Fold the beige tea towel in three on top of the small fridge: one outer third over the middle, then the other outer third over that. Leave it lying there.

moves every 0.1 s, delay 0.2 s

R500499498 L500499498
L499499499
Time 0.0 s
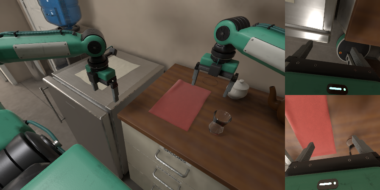C542 R569591358499600499581500441110e614546277 L466601360500600500581500441110e379541327

L498499500500498500500
L497499502500496500500
L496498505501493499500
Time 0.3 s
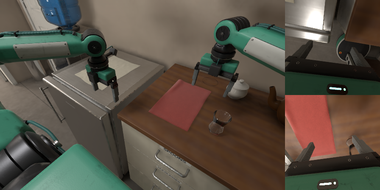C542 R569591358499600499581500441110e613546277 L466601360500600500581500442110e379541327

L494498508501490499500e498507499
L492499510501488499500e497510499
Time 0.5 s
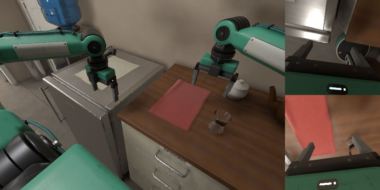C542 R569591358499600499581500441110e613546277 L465601361500600500583500445110e379541326

L490500513500486499500e497511499
L489499515500483499500e496513499
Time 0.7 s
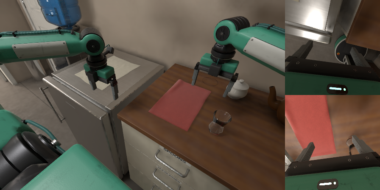C542 R569591358499600499581500441110e613546277 L464601363501600500588499452110e378543326

L489500516500481499500e497514500
L488500517500480499500e498515501
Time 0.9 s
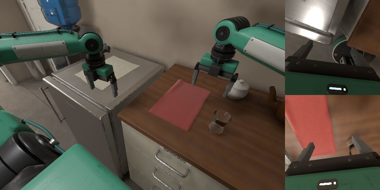C542 R569591358499600499581500441110e613546277 L462601367502600500592498462110e377545325

L488502517500479499500e498515501
L488502518500478499500e500517503
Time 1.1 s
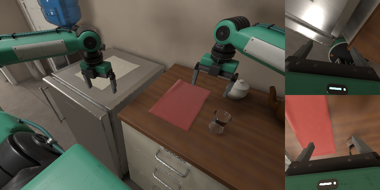C542 R569591358499600499581500441110e613546277 L460601371503600500597498476110e376547325

L488503518500477499500e499520503
L489503519499477499500e501519505
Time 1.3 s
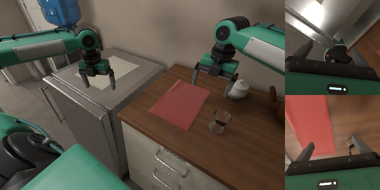C542 R569591358499600499581500441110e614546277 L457602375503600501600497492110e376550325

L490503519499477500500e503516507
L491504518499478500500e503515508
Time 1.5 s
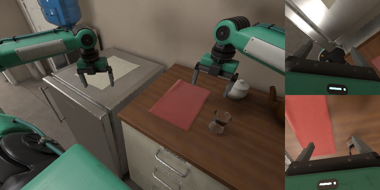C542 R569591358499600499581500441110e614546277 L455603379504600501599496509110e376554325

L492503518499478500500e504514507
L492503517499479500500e505511509
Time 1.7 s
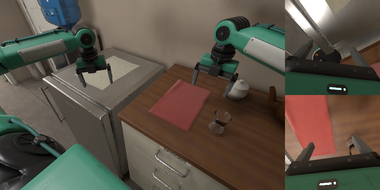C542 R569591358499600499581500441110e614546277 L453604383504600500596496526110e377556326

L493503516499480501500e506511508
L494502515500481501500
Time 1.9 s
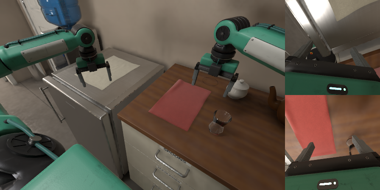C542 R569591358499600499581500441110e614546276 L451605387504600500591496541110e377558327

L496501514500482501500
L496500513499484501500e507508509
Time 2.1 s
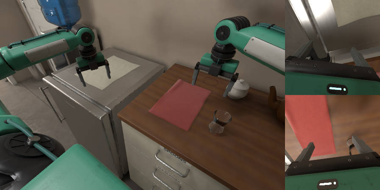C542 R569591358499600499581500441110e614546276 L449605391504600500584497555110e378560329

L497500511500486501500e507507509
L497500509500488502500
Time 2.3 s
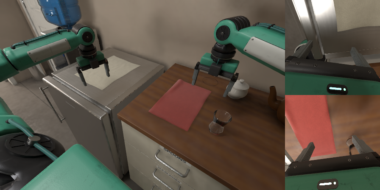C542 R569591358499600499581500441110e614546276 L448606394503600500576498565110e380562331

L497499508500489502500
L498498507500491501500
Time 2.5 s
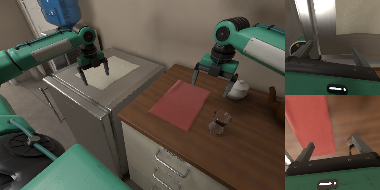C542 R569592358499600499581500441110e614547276 L448607397502600500569499572110e381563332

L498498504500494501500
L499498502501496500500e502500504
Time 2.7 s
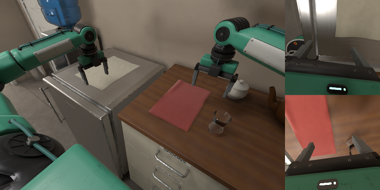C542 R569592358499600499581500441110e614546276 L447607399501600499563500578110e382565333

L500498501501498500500
hold
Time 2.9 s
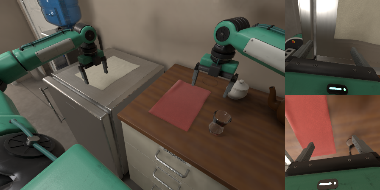C542 R569592358499600499581500441110e614546276 L447607400500600499560500580110e382565333

hold
hold
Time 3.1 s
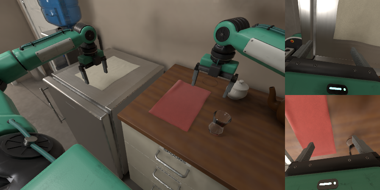C542 R569592358499600499581500441110e614547276 L447607400500600500559500581110e382565333

hold
hold
L501497497
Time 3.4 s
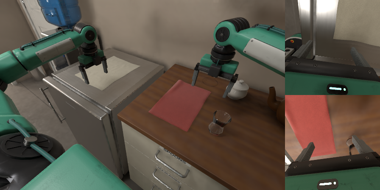C542 R569592358499600499581500441110e614547276 L447607400500600500559500581110e382565333

hold
L500497498
hold
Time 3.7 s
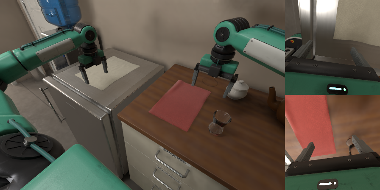C542 R569592358499600499581500441110e614547276 L447607400500600500559500581110e382565333

hold
hold
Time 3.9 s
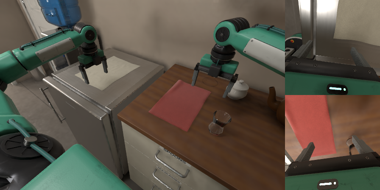C542 R569592358499600499581500441110e614547276 L447606400500600500559500581110e382565333

L501509500500500500477
L502519502500500500460
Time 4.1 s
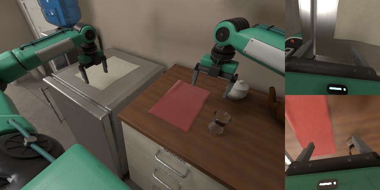C542 R569592358499600499581500441110e614547276 L447606400500600500559500581110e382565333

L502524503500500500461
L501524503500500500460
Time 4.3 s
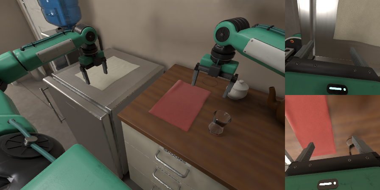C542 R569592358499600499581500441110e614547277 L447611401500600500559500581082e382565334

L501524503500500500477
L502523503501500500483
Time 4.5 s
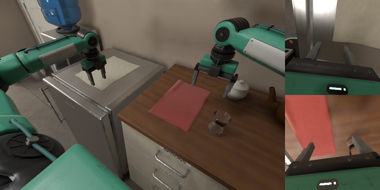C542 R569592358499600499581500441110e614547276 L447616402500600499559500581043e383566334

L502521502
L501519501
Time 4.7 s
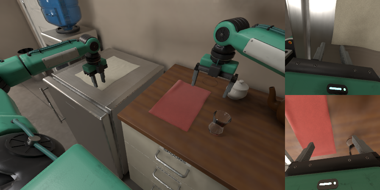C542 R569592358499600499581500441110e614547276 L448622403500600500559500581026e383567334

L500516500
L500512499
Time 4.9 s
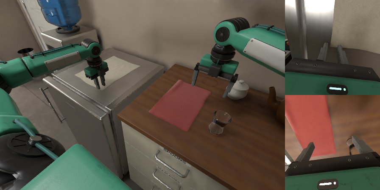C542 R569592358499600499581500441110e614547276 L448626403500600500559500581026e383568334

L501506499
hold
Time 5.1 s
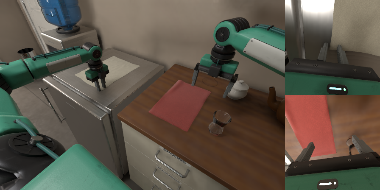C542 R569592358499600499581500441110e614547276 L448628403500600500559500581026e383568335

hold
L501503500499500500491
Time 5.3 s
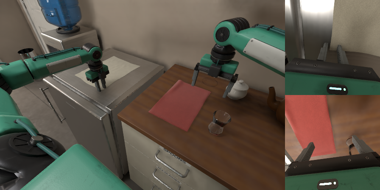C542 R569592358499600499581500441110e614547277 L448629404501600501559499581026e383568335

L502502501499500501483
L503502502499500501500
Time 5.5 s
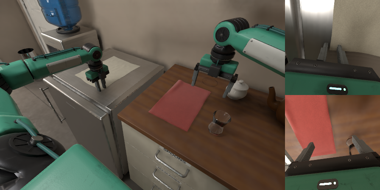C542 R569592358499600499581500441110e614547277 L448629404501600501559499581018e384569335

L503503502499500500495
L503503502500500500500
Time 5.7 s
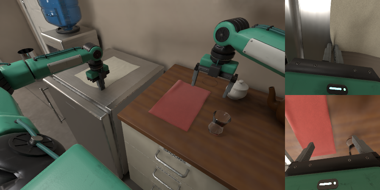C542 R569592358499600499581500441110e613547277 L448628404500600500559500581008e384570336

L502503501
L502503501
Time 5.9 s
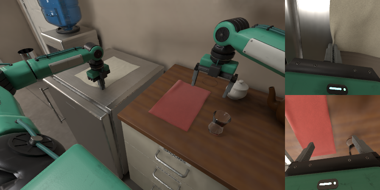C542 R569592358499600499581500441110e613547277 L449628405501600500559500581002e385570337

L501501497
L498492481498500501500
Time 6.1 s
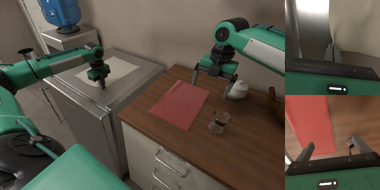C542 R569592358499600499581500441110e613547277 L449628406500600500559500581002e385571337

L496481466497500502500
L497470469497500503500
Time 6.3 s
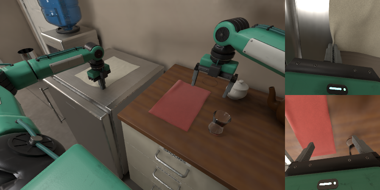C542 R569592358499600499581500441110e613547276 L449628402500600499559501581002e384569335

L501467482496500503500
L509464501496500502500
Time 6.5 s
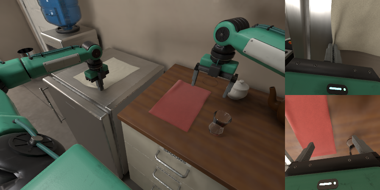C542 R569592358500600499581500441110e614547277 L448622396498600498559503581002e381565333

L516464517496500502500
R501500500 L521468527497501502500
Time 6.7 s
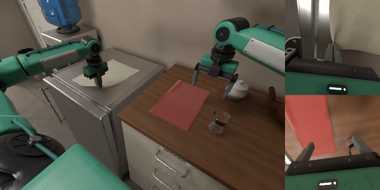C542 R569592358499600499581500441110e614547277 L450615396497600495559506581002e384567335

L523476529497500503500e544518535
L516486518
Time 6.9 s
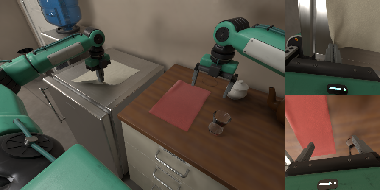C542 R569592358499600499581500441110e614547276 L454608402495600492559509580002e392573342

hold
R499498497
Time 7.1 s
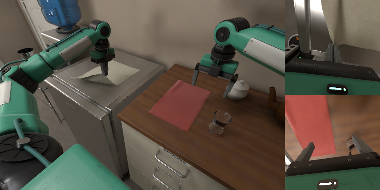C542 R569592358499600499581500441110e613547276 L458605406493599490558512580002e398575347

hold
hold
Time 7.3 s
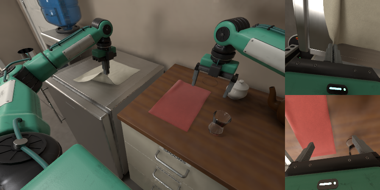C542 R569592358499600499581500441110e614547276 L458605406493599491558512580002e398575347

hold
L500499500
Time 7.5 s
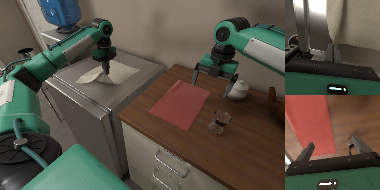C542 R569592358500600499581500441110e614547276 L458605407493599491558512580002e398575347

hold
L500499499
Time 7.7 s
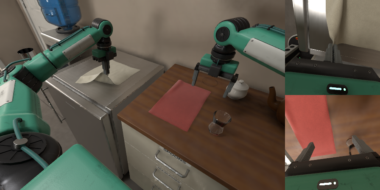C542 R569592358499600499581500441110e614547276 L458605407493599491558512580002e398575347

hold
hold
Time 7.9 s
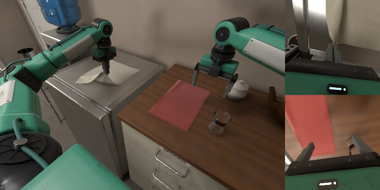C542 R569592358499600499581500441110e614547276 L458605407493599491558512580002e399575347

L509508507499500501500e512501508
L518517516498500501500e524505515
L522521521498501502500e530505518
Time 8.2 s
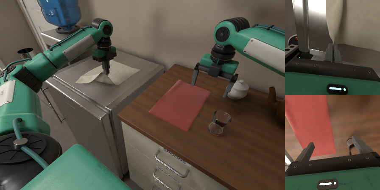C542 R569592358500600499581500441110e614547277 L459606408493599490558512580002e400575349

L521521521498501502500e530503517
L521519520498500501500
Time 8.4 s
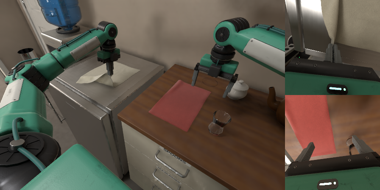C542 R569592358499600499581500441110e614547276 L464611413492599488559515580002e406576352

L521519520499500501500
L521520519499500502500
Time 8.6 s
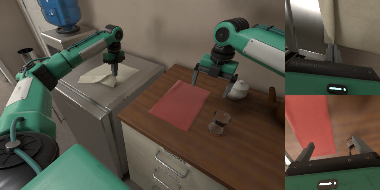C542 R569592358499600499581500441110e613547276 L468615418491599486558517579002e412577355

L520519518499500502500
L517515516499500501500
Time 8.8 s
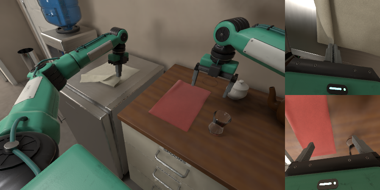C542 R569592358500600499581500441110e614547276 L473620422489598485558519579002e420579359

L513511512499500501513
L507506505
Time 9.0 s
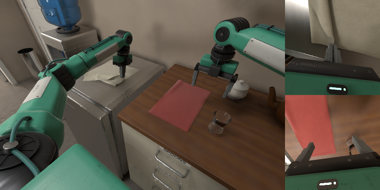C542 R569592358499600499581500441110e613547276 L476624426489598483558520579002e426580361

L502502500501500500522
L499500499501500500500
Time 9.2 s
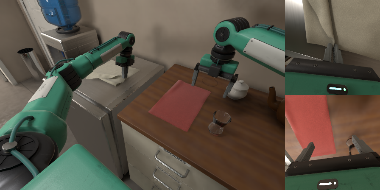C542 R569592358499600499581500441110e613547276 L478626428488598482558521579015e429580362

L500499500
L505499505
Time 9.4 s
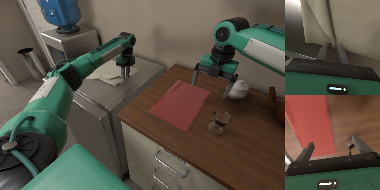C542 R569592358499600499581500441110e613547276 L478626428488598483558521579029e429581362

L510499511
L512496515
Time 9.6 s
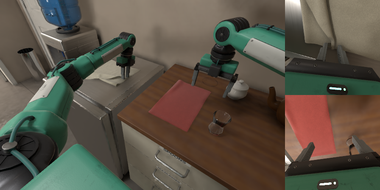C542 R569592358500600499581500441110e614547276 L479626429488598483558521579029e431580362

L508491514500499500500
L490484506502496500500
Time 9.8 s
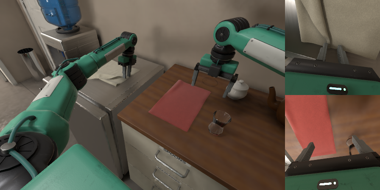C542 R569592358499600499581500441110e613547276 L481626432488598483558521579029e437580364

L470478498504493499500
L455481494505490499500e458494490
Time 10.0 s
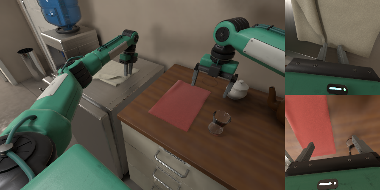C542 R569592358499600499581500441110e613546276 L480623434488598483556521580029e437578364

L451488493505489499500
L451493494505488498500
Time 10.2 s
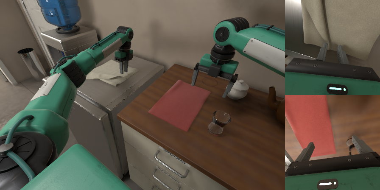C542 R569592358499600499581500441110e613546276 L471619434490599486550517585029e428577362

L451495494505488498500
L451497493504488498500
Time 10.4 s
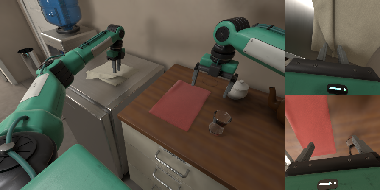C542 R569592358500600499581500441110e614546276 L460617433493599489543513590029e418576358

L450499493504488498503
L450500494504488498500
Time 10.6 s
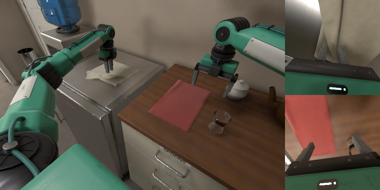C542 R569592358499600499581500441110e614546276 L450617431495600492535509593029e409575354

L451502494505488498500
L453507494504489498500
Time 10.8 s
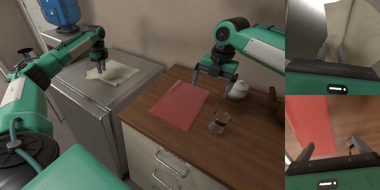C542 R569592358499600499581500441110e614547276 L439617430497600495526506596032e401574349

L457510494503490498500
L473507496502494498500
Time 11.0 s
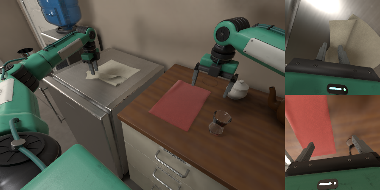C542 R569592358499600499581500441110e614547276 L429619429499600498518502598032e394572344

hold
hold
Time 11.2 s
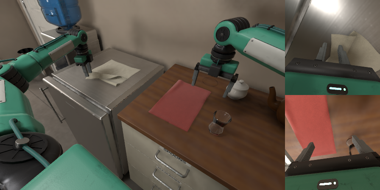C542 R569592358499600499581500441110e614547276 L422621429500600499513501599032e390571341

hold
hold
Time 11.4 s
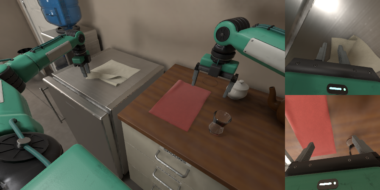C542 R569592358499600499581500441110e614547276 L422621429501600499513500599032e390570340

hold
L499498497
hold
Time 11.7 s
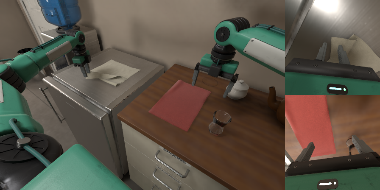C542 R569592358499600499581500441110e614547276 L422621429501600499513500599032e390570340

hold
hold
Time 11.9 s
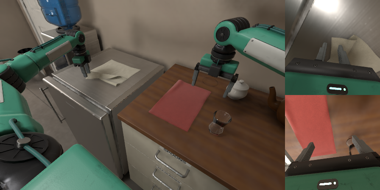C542 R569592358499600499581500441110e614547276 L422621428501600499513501599032e389570340

L495509500501507500500
L490519502501513500500
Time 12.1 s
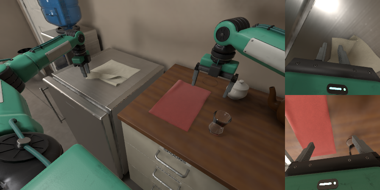C542 R569592358499600499581500441110e614547276 L422621428501600499513500599032e389570340

L492520501500510501500
L498514500500504500489
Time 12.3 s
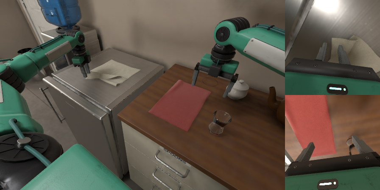C542 R569592358499600499581500441110e614547276 L420624429501600500520500598032e389571340

L501506501
L501504502500500500483
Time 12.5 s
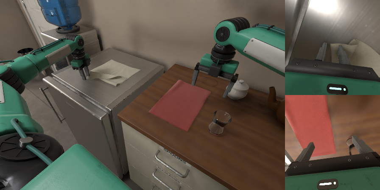C542 R569592358499600499581500441110e614547276 L419628429500600500526500597031e389571340

L501504503
L502504504499500500495
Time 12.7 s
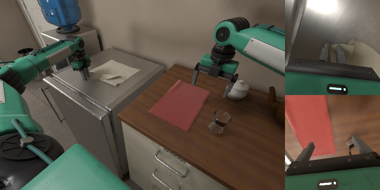C542 R569592358499600499581500441110e614547277 L419628430501600500526499597011e390572341

L502504504500500500495
L502504503
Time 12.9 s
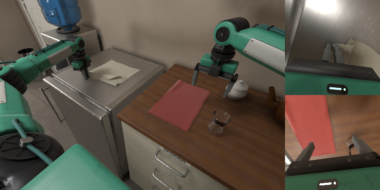C542 R569592358499600499581500441110e613547277 L419628431501600500526500597003e391573342

hold
L502502502499500501500
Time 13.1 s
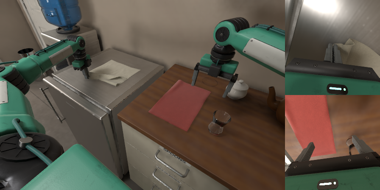C542 R569592358499600499581500441110e613547277 L419628432501600500526499597003e391573342

L505492509497502502500e519502515
L510480517496503502500
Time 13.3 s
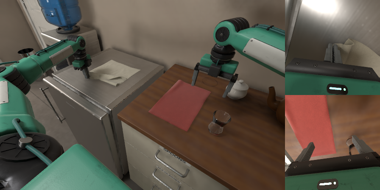C542 R569592358499600499581500441110e613547277 L419628433500600500526500597003e392573343

L513471521496504502500
L513471521496504503500
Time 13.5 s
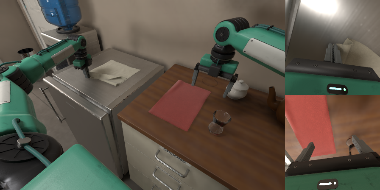C542 R569592358500600499581500441110e614547277 L421626435499600498528503596002e398573347

L514477523495505503500
L515484524495505504500
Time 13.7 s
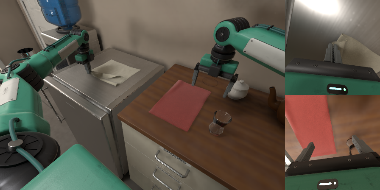C542 R569592358499600499581500441110e614547276 L423620440497600494530506595002e407573353

L511491515
L504495504
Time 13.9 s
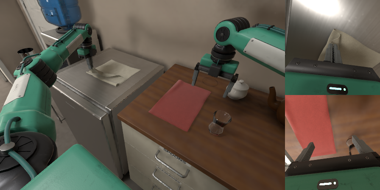C542 R569592358500600499581500441110e614547276 L426616446495599491534510594002e420570360

hold
hold
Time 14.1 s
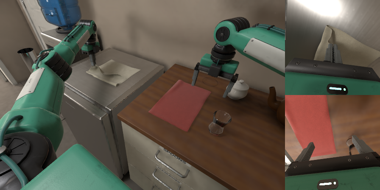C542 R569592358499600499581500441110e613547276 L427615448493599489535513593002e423569361

hold
hold
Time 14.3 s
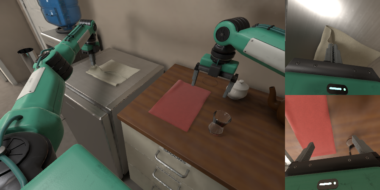C542 R569592358500600499581500441110e614546276 L427615449493599489535513593002e423569361

L502498498
L503498498
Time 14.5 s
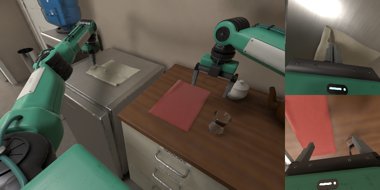C542 R569592358499600499581500441110e614547276 L427615449493599489535512593002e423569361

hold
hold
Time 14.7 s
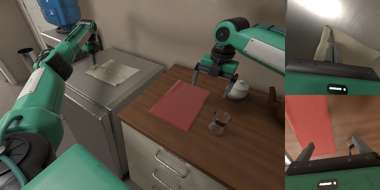C542 R569592358499600499581500441110e614547276 L428615449493599489535512593002e424569361

hold
L500499497
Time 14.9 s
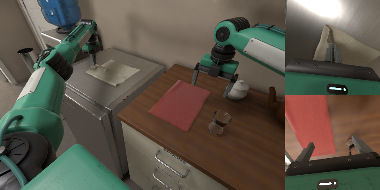C542 R569592358499600499581500441110e614547276 L428615449493599489535512593002e424569361

hold
L500504504503501501500
L501516517509503504500
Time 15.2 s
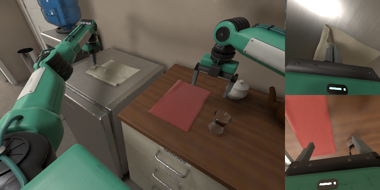C542 R569592358499600499581500441110e614547276 L428615449493599489535512593002e423569361

L502524524513504506500
L502523523513503505500
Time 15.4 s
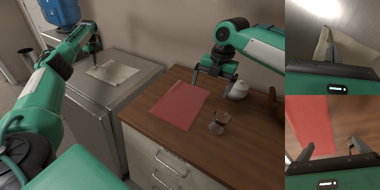C542 R569592358499600499581500441110e614547276 L428618452490599495536508593002e425570362

L500515516510502504512
L500507506
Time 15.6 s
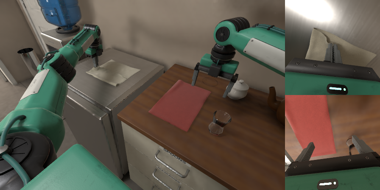C542 R569592358499600499581500441110e614547276 L429624458486599505539501592002e426572361

L500502500502500500517
L500501498
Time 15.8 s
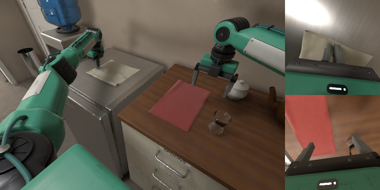C542 R569592358499600499581500441110e614547276 L429626460485598509539498592014e426573361

L502500501502500500500
L507499508505500501500
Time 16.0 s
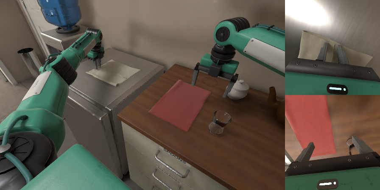C542 R569592358499600499581500441110e614547276 L428626460485598509539497592028e426574361

L510496513508500501500
L512492514509500501500
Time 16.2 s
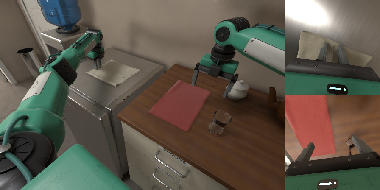C542 R569592358499600499581500441110e614547276 L430626462484598512539495592028e427574362

L517487510507500501500
L529480501503502502500
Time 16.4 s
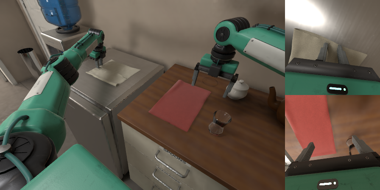C542 R569592358499600499581500441110e614547276 L432625465484597519539489591028e428574362

L540478494500503503500
L547482490498503503500e521494506
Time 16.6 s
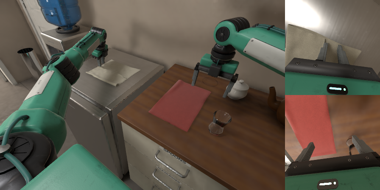C542 R569592358499600499581500441110e614547276 L438622466483596521541487590028e429573362

L550489489498504503500e523496506
L550493490498504503500e527496506
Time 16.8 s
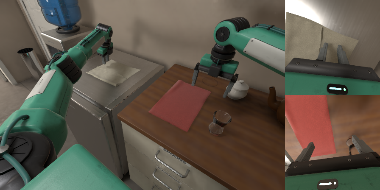C542 R569592358499600499581500441110e614547276 L448618465481596520543489590028e432572364

L551496490498504503500e533500507
L551497490498504503500e536501506
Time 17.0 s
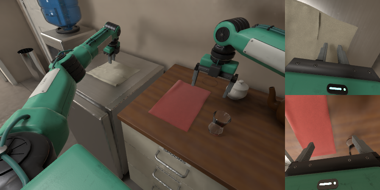C542 R569592358499600499581500441110e614547276 L459617463479596520546492588028e436572365

L552499489498504503500e539500506
L551500489498504503500e541498505
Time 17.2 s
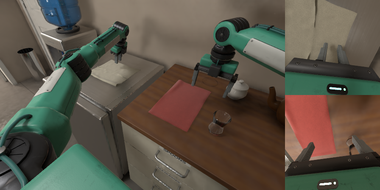C542 R569592358499600499581500441110e613547276 L470617461478596519549494587028e443572366

L551503490498504502497e544498503
L549508490498503502497
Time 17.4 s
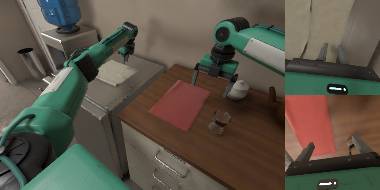C542 R569592358499600499581500441110e613547276 L480617460476595518551496586028e450572367

L538509491498502502500
L519505494
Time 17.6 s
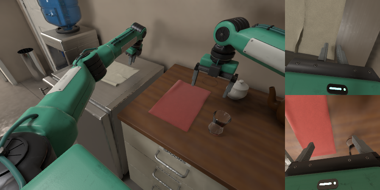C542 R569592358499600499581500441110e613547276 L491619458475595517553499585025e458572367

L504500497500501500500
hold
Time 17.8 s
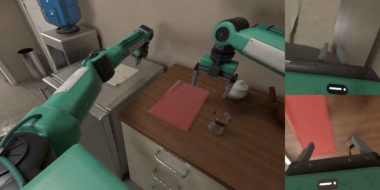C542 R568592358499600499581500441110e613547276 L496620457474595516554500584025e463572367

hold
hold
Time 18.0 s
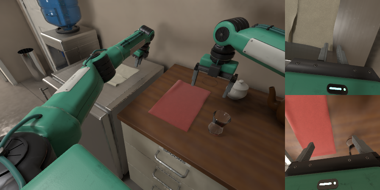C542 R569592358500600499581500441110e613547276 L496620457475595517555500584025e463572367

hold
hold
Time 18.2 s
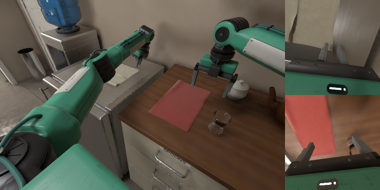C542 R569592358499600499581500441110e613547276 L496620457475595517555500584025e463572367

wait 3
L498498497
hold
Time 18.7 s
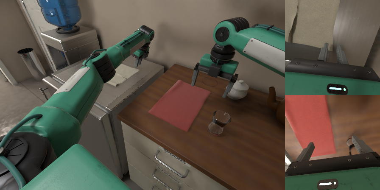C542 R569592358499600499581500441110e613547276 L496620457475595517555500584025e463572367

L498498498
hold
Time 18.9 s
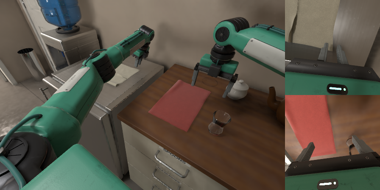C542 R569592358499600499581500441110e613547276 L495620457475595517555500584025e462572367

hold
L500500497
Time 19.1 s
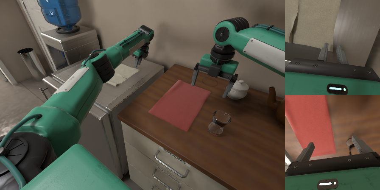C542 R569592358499600499581500441110e613547276 L495620457475595517555500584025e462572367

L500510498
L499520498
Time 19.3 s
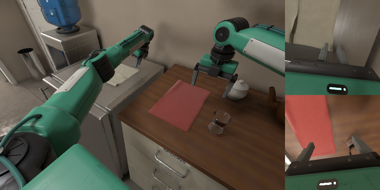C542 R569592358499600499581500441110e613547276 L495620457475595517555500584025e462572367

L500520498
L499513498
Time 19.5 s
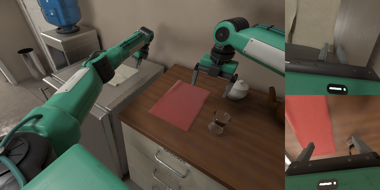C542 R569592358499600499581500441110e613547276 L495625457475595517555500584025e462574366

L500505498
hold
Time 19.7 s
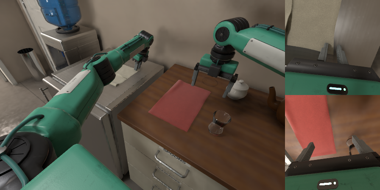C542 R569592358499600499581500441110e613547276 L495627457475595517555500584025e462576366

hold
L499504497500500500493
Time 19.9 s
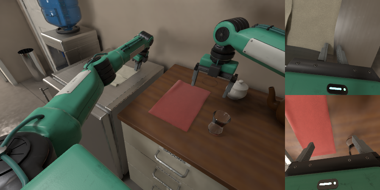C542 R569592358499600499581500441110e613547277 L495627458475595517555500584025e463576367

L498503495500500500484
L497503494
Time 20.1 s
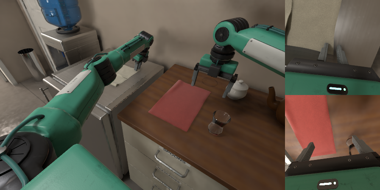C542 R569592358499600499581500441110e613547277 L495627457474595517555500584023e463576367

L497503495500500500495
L497503495
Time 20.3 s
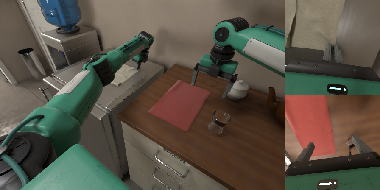C542 R569592358499600499581500441110e613547277 L495627456474595517555500584008e461576367

L497503495
hold
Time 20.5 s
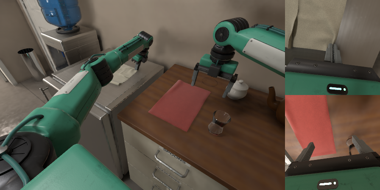C542 R569592358499600499581500441110e613547277 L494627456474595517555500584002e459577367

L498500496
L496484492500500497500
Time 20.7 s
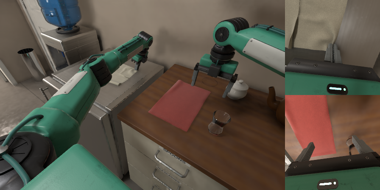C542 R569592358499600499581500441110e613547277 L494627455475595517555500584002e458577367

L492465487500500494500
L487454481500501493500e463488499
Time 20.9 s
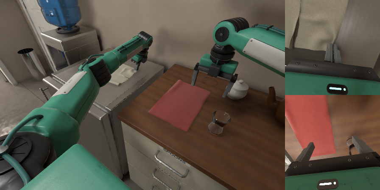C542 R568592358499600499581500441110e613547276 L493625454476596517555499584002e455577366

L485456475500501493500e459488497
L481463469500500492500e455495494
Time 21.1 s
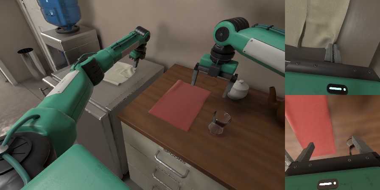C542 R569592357499600499581500441110e613547276 L491616450481597517555496583002e446575366

L480471468500500492500e457500492
L486483478e474500494
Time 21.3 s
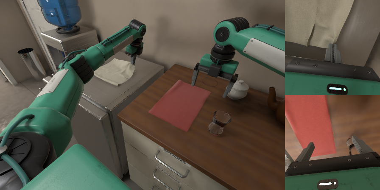C542 R569592358499600499581500441110e613547276 L487609445486598518555493583002e436573364

hold
hold
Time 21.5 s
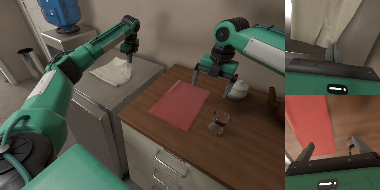C542 R569592358500600499581500441110e614547276 L484605440490598518555490583002e428573363

hold
hold
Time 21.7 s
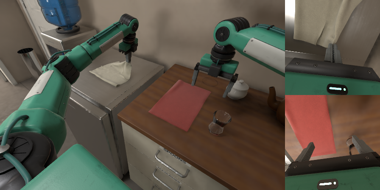C542 R569592358499600499581500441110e613547276 L484605440490598517555491583002e428573362

hold
hold
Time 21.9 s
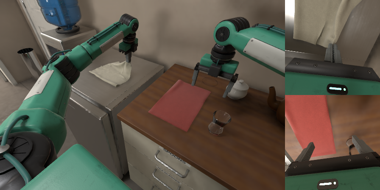C542 R569592358499600499581500441110e613547276 L484605439490598517555491583002e428573362

hold
L500498499
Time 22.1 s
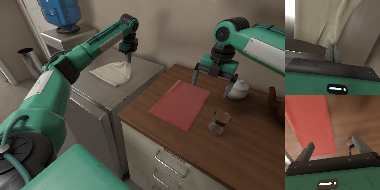C542 R569592358499600499581500441110e613547276 L484604440490598517555491583002e428573362

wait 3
L492507487500501497500
L484515476500501495500
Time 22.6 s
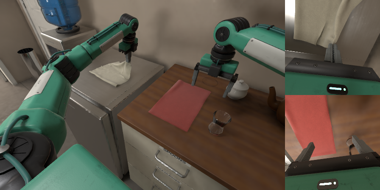C542 R569592358499600499581500441110e613547276 L484604440490598517555491583002e428573362

L479520471500500494500
L481519471500500493500
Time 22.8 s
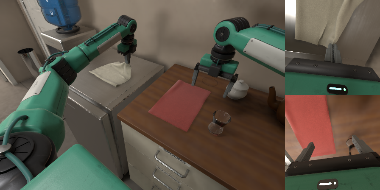C542 R569592358499600499581500441110e613547276 L480608435494598517555489583002e420575359

L482519472500501493500
L482519472500501494500
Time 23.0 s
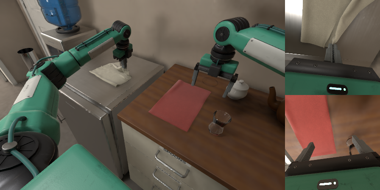C542 R569592358500600499581500441110e614547276 L477612429499598517554486583002e412577355

L482519473500500494500
L482518474500500494500
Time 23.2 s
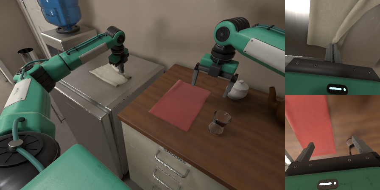C542 R569592358499600499581500441110e614547276 L473617424503598518554483582002e403577350

L485515477500501495500
L489511482499501496513
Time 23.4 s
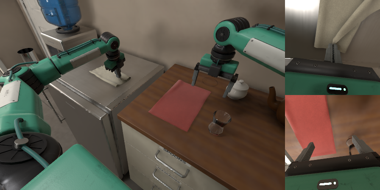C542 R569592358499600499581500441110e614547276 L469621418508598518554481582002e396575345

L494506490
L498502496500500499526
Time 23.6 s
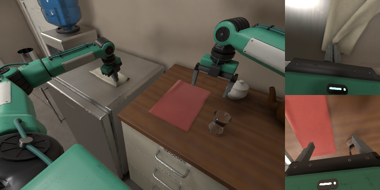C542 R569592358499600499581500441110e614547277 L466624414511598517554480582002e391573342

L500500499
L499500498
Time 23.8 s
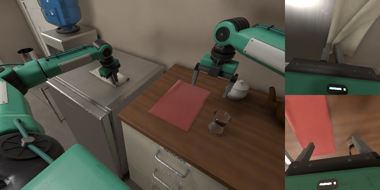C542 R569592358499600499581500441110e614547276 L466625414511598517554479582028e390573341

L495499492
L490498486
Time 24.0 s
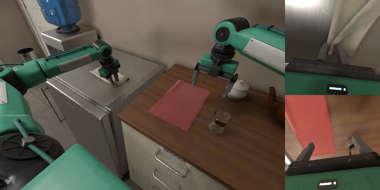C542 R569592358499600499581500441110e614547276 L465625414512598517553479582028e390573340

L487495483
L488492486
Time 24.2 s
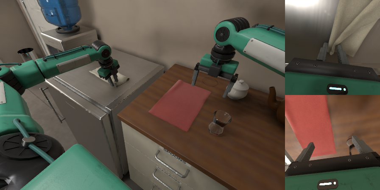C542 R569592358499600499581500441110e614547276 L463625411512598517553479582028e387571338

L491484507501504503500
L493479529502508505500
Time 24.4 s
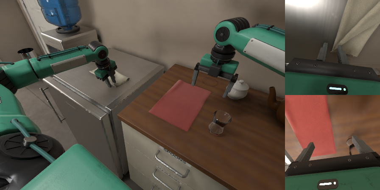C542 R569592358499600499581500441110e614547277 L461623408512598518553479582028e385568336

L494482544503511507500e526514523
L494489548503512508500e531512526
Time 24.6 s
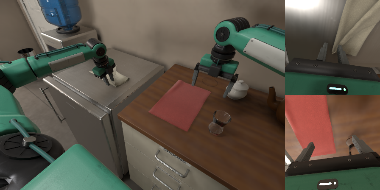C542 R569592358499600499581500441110e614547277 L459619414509598518559480578028e387570339

L493492549503513508500e534512526
L493494549503513508500
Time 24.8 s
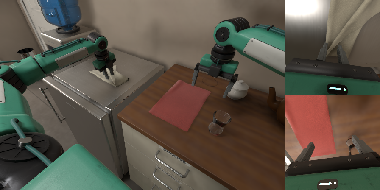C542 R569592358499600499581500441110e614547276 L458617425505598519567482572028e393572343

L493497549503512509500
L493499550503512509503
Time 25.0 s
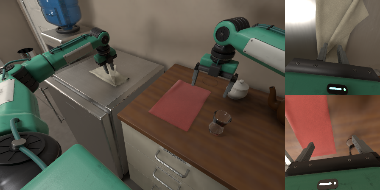C542 R569592358500600499581500441110e614547276 L456616435502598521574485565028e400574349

L493501550503512509500
L494503549503512509500
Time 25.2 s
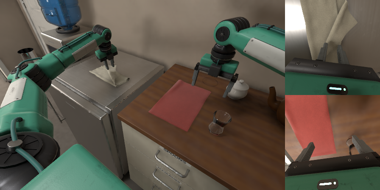C542 R569592358499600499581500441110e614547276 L454616446497598522581489558031e409576354

L494507547503512509500
L495510543503511508500
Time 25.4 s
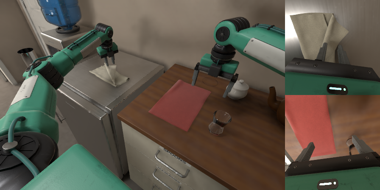C542 R569592358500600499581500441110e614547276 L453617457494597523586494551031e419575359

L496507526502507506500
L498502509
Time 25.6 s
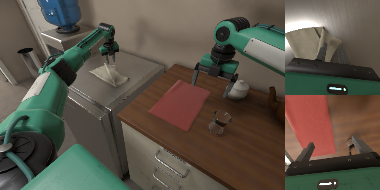C542 R569592358500600499581500441110e614547276 L451619467490596525590498543031e431574363

hold
L500498498
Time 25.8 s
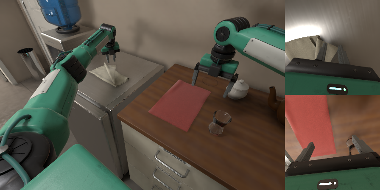C542 R569592357499600499581500441110e613546276 L451620469489596525591500541031e435573364

hold
hold
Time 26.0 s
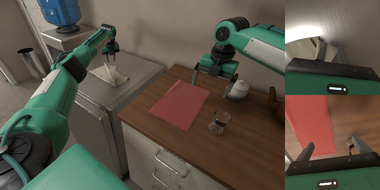C542 R569592358500600499581500441110e614546276 L451620470488596526591500541031e435573364

L501499498
L502499498
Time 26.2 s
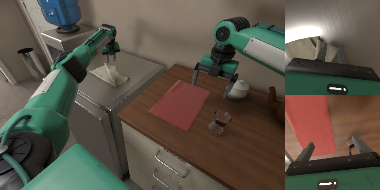C542 R569592358499600499581500441110e614546276 L451620470488596526591500541031e435573364

hold
hold
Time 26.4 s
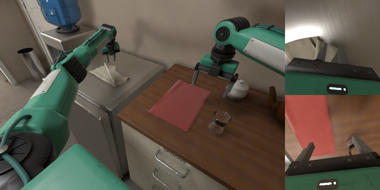C542 R569592358499600499581500441110e614547276 L451620470488596526591500541031e435573364

L502499497500501500500
L507505497500505500500
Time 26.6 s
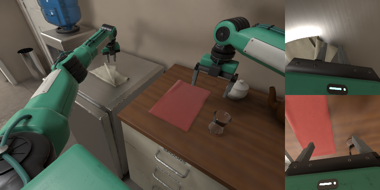C542 R569592358499600499581500441110e613547276 L452620470488596526591500541031e435573364

L511511497500510499500
L511514497499510499500
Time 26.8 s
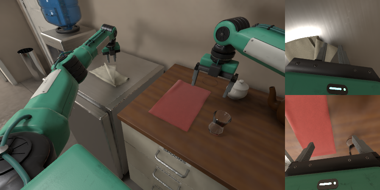C542 R569592358499600499581500441110e613547276 L453621470489596526592500538031e435574364

L508512497499508500500
L505510497
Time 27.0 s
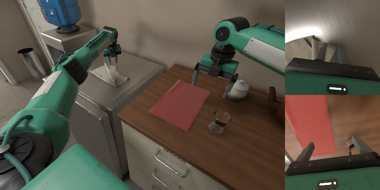C542 R569592358499600499581500441110e614547276 L455625469492596526595500531031e436575364

L502507497500501500489
L499504497
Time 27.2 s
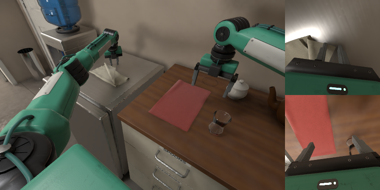C542 R569592358499600499581500441110e613547276 L456627469492596526596500527031e436576364

L497504498500500499490
L495504497
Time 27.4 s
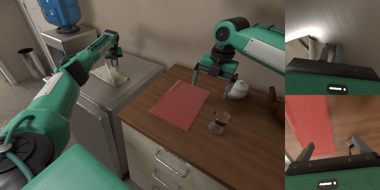C542 R569592358499600499581500441110e613547277 L456627470492596526596500527020e436577364

L494504497500500500495
L493504497500500500495
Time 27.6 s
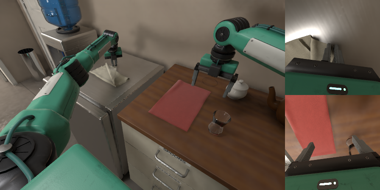C542 R569592358499600499581500441110e613547277 L455627469493596527596499527010e435577364

L494504497
L495504497
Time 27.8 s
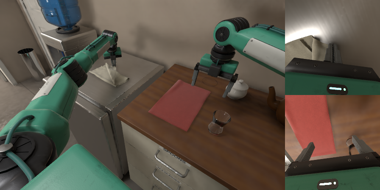C542 R569592358499600499581500441110e613547277 L454627469493596527596499527003e434577364

L495502496499499500500
L488490489498495497500
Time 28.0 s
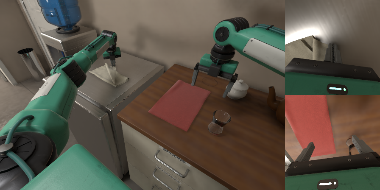C542 R569592358499600499581500441110e613547277 L454627469494596527596499527003e433577364

L480475482498491494500e471494492
L475465477498489492500e463490488
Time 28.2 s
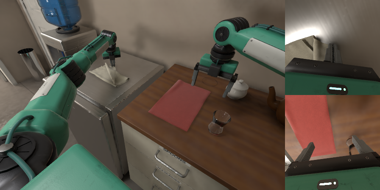C542 R569592358499600499581500441110e613547276 L452626467494597525596498529003e430577362

L475465474498488491500e464490488
L473478472496487490500
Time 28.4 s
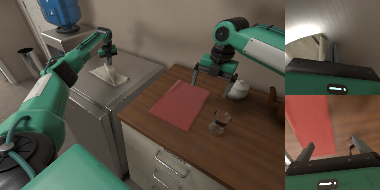C542 R569592358500600499581500441110e614547276 L447620462498597524593493537003e421575359

L473490473496487490500
L482497482497491494500
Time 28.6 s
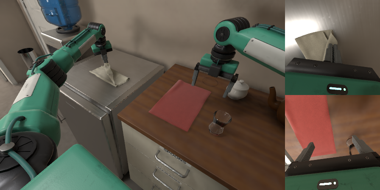C542 R569592358499600499581500441110e614547276 L441614457502598522588488546002e413574356

L493498492
hold
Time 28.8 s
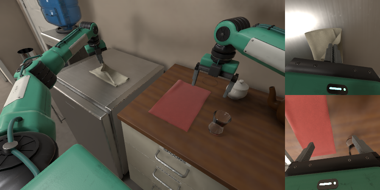C542 R569592358500600499581500441110e614547276 L437614453506598520584484552002e407574353

hold
hold
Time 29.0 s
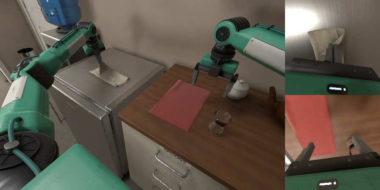C542 R569592358499600499581500441110e614547276 L437614453506598520584484553002e407574353

hold
L498498498
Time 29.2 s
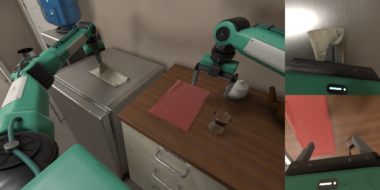C542 R569592358499600499581500441110e614547276 L437614453506598520584484553002e407574353

L498498498
hold
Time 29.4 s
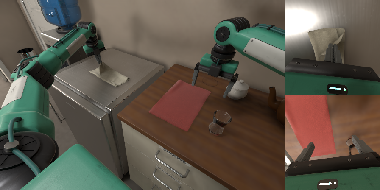C542 R569592358499600499581500441110e614547276 L437614453506598520584484553002e407574353

hold
L488506496499497497500
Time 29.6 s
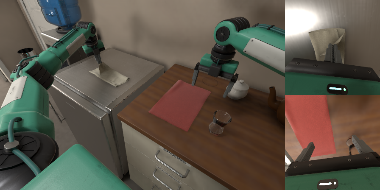C542 R569592358499600499581500441110e614547276 L436614453506598520584484553002e407574353

L477514493498493495500
L472517492498492495500
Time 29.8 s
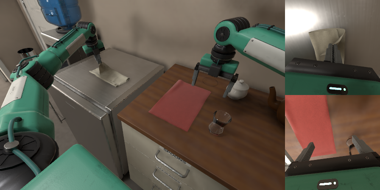C542 R569592358499600499581500441110e613547276 L435615452507598519582484554002e405574352

L474517492498493495500
L479513494498494496500
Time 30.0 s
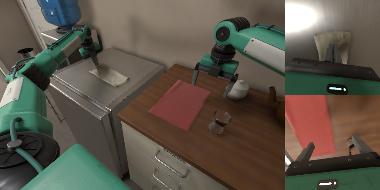C542 R569592358499600499581500441110e614547276 L429619451510598518578481559002e402575350

L484510495498495497512
L492505496499497498500
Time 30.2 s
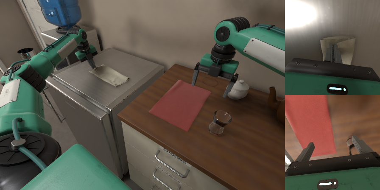C542 R569592358500600499581500441110e614547276 L424623450512598517575480563002e400575348

L497502497500499499517
L500499498500500500500
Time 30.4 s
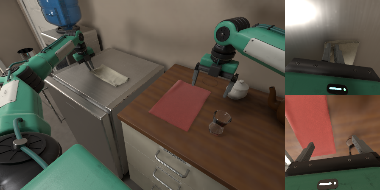C542 R569592358499600499581500441110e614547276 L421625449513598516573479565014e399576348

L499499497
L495499492
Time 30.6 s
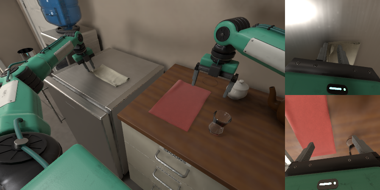C542 R569592358499600499581500441110e614547276 L421625449513598516573479565028e399576348

L490498486
L487495483
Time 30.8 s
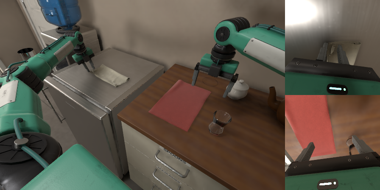C542 R569592358499600499581500441110e614547276 L420625448513598516573479565028e398575346

L488489483
L492473483
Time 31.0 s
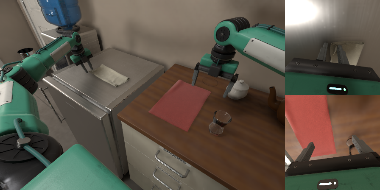C542 R569592358499600499581500441110e614547276 L418625445513598516573480565028e394574343

L497457482
L500450477
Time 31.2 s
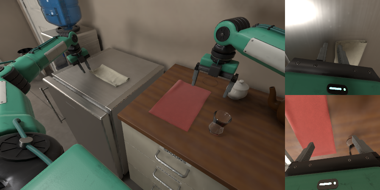C542 R569592358499600499581500441110e614547276 L416620441513598516573479565028e390571340

L502452471
L503456466
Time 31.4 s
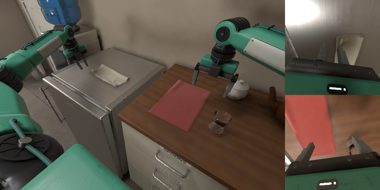C542 R569592358499600499581500441110e614547276 L416609437513598516573479565028e386568338

L503461465
L503476476
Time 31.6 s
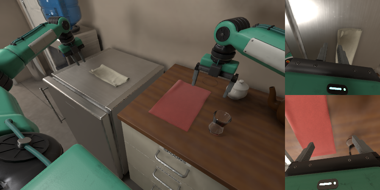C542 R569592358499600499581500441110e614547276 L416600431513598516573479565028e382564333

hold
L501499499
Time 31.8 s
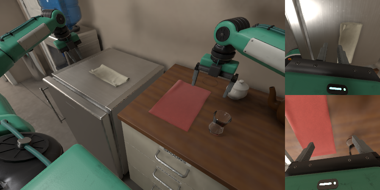C542 R569592358499600499581500441110e614547277 L417594425513598517573479566028e379560330

hold
L500499498
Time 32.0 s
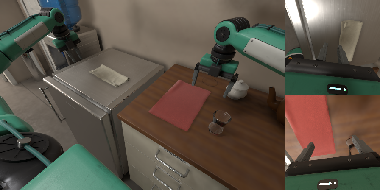C542 R569592358499600499581500441110e614547277 L417594425513598516573479566028e379561330

hold
hold
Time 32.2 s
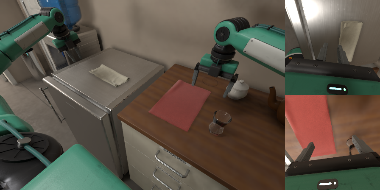C542 R569592358499600499581500441110e614547276 L417594425513598516573479566028e379560329

hold
hold
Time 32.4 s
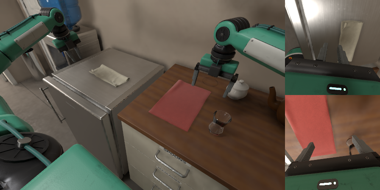C542 R569592358499600499581500441110e614547277 L417594425513598516573479566028e379560330

hold
hold
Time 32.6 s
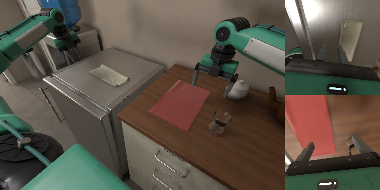C542 R569592358499600499581500441110e614547276 L417595425513598516573479566028e379560330

hold
hold
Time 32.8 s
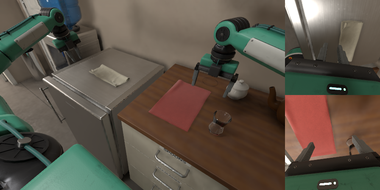C542 R569592358499600499581500441110e614547276 L417595425513598516573479566028e379560330

hold
hold
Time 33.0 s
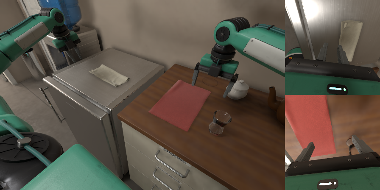C542 R569592358499600499581500441110e614547276 L417595425513598516573479566028e379560330

done
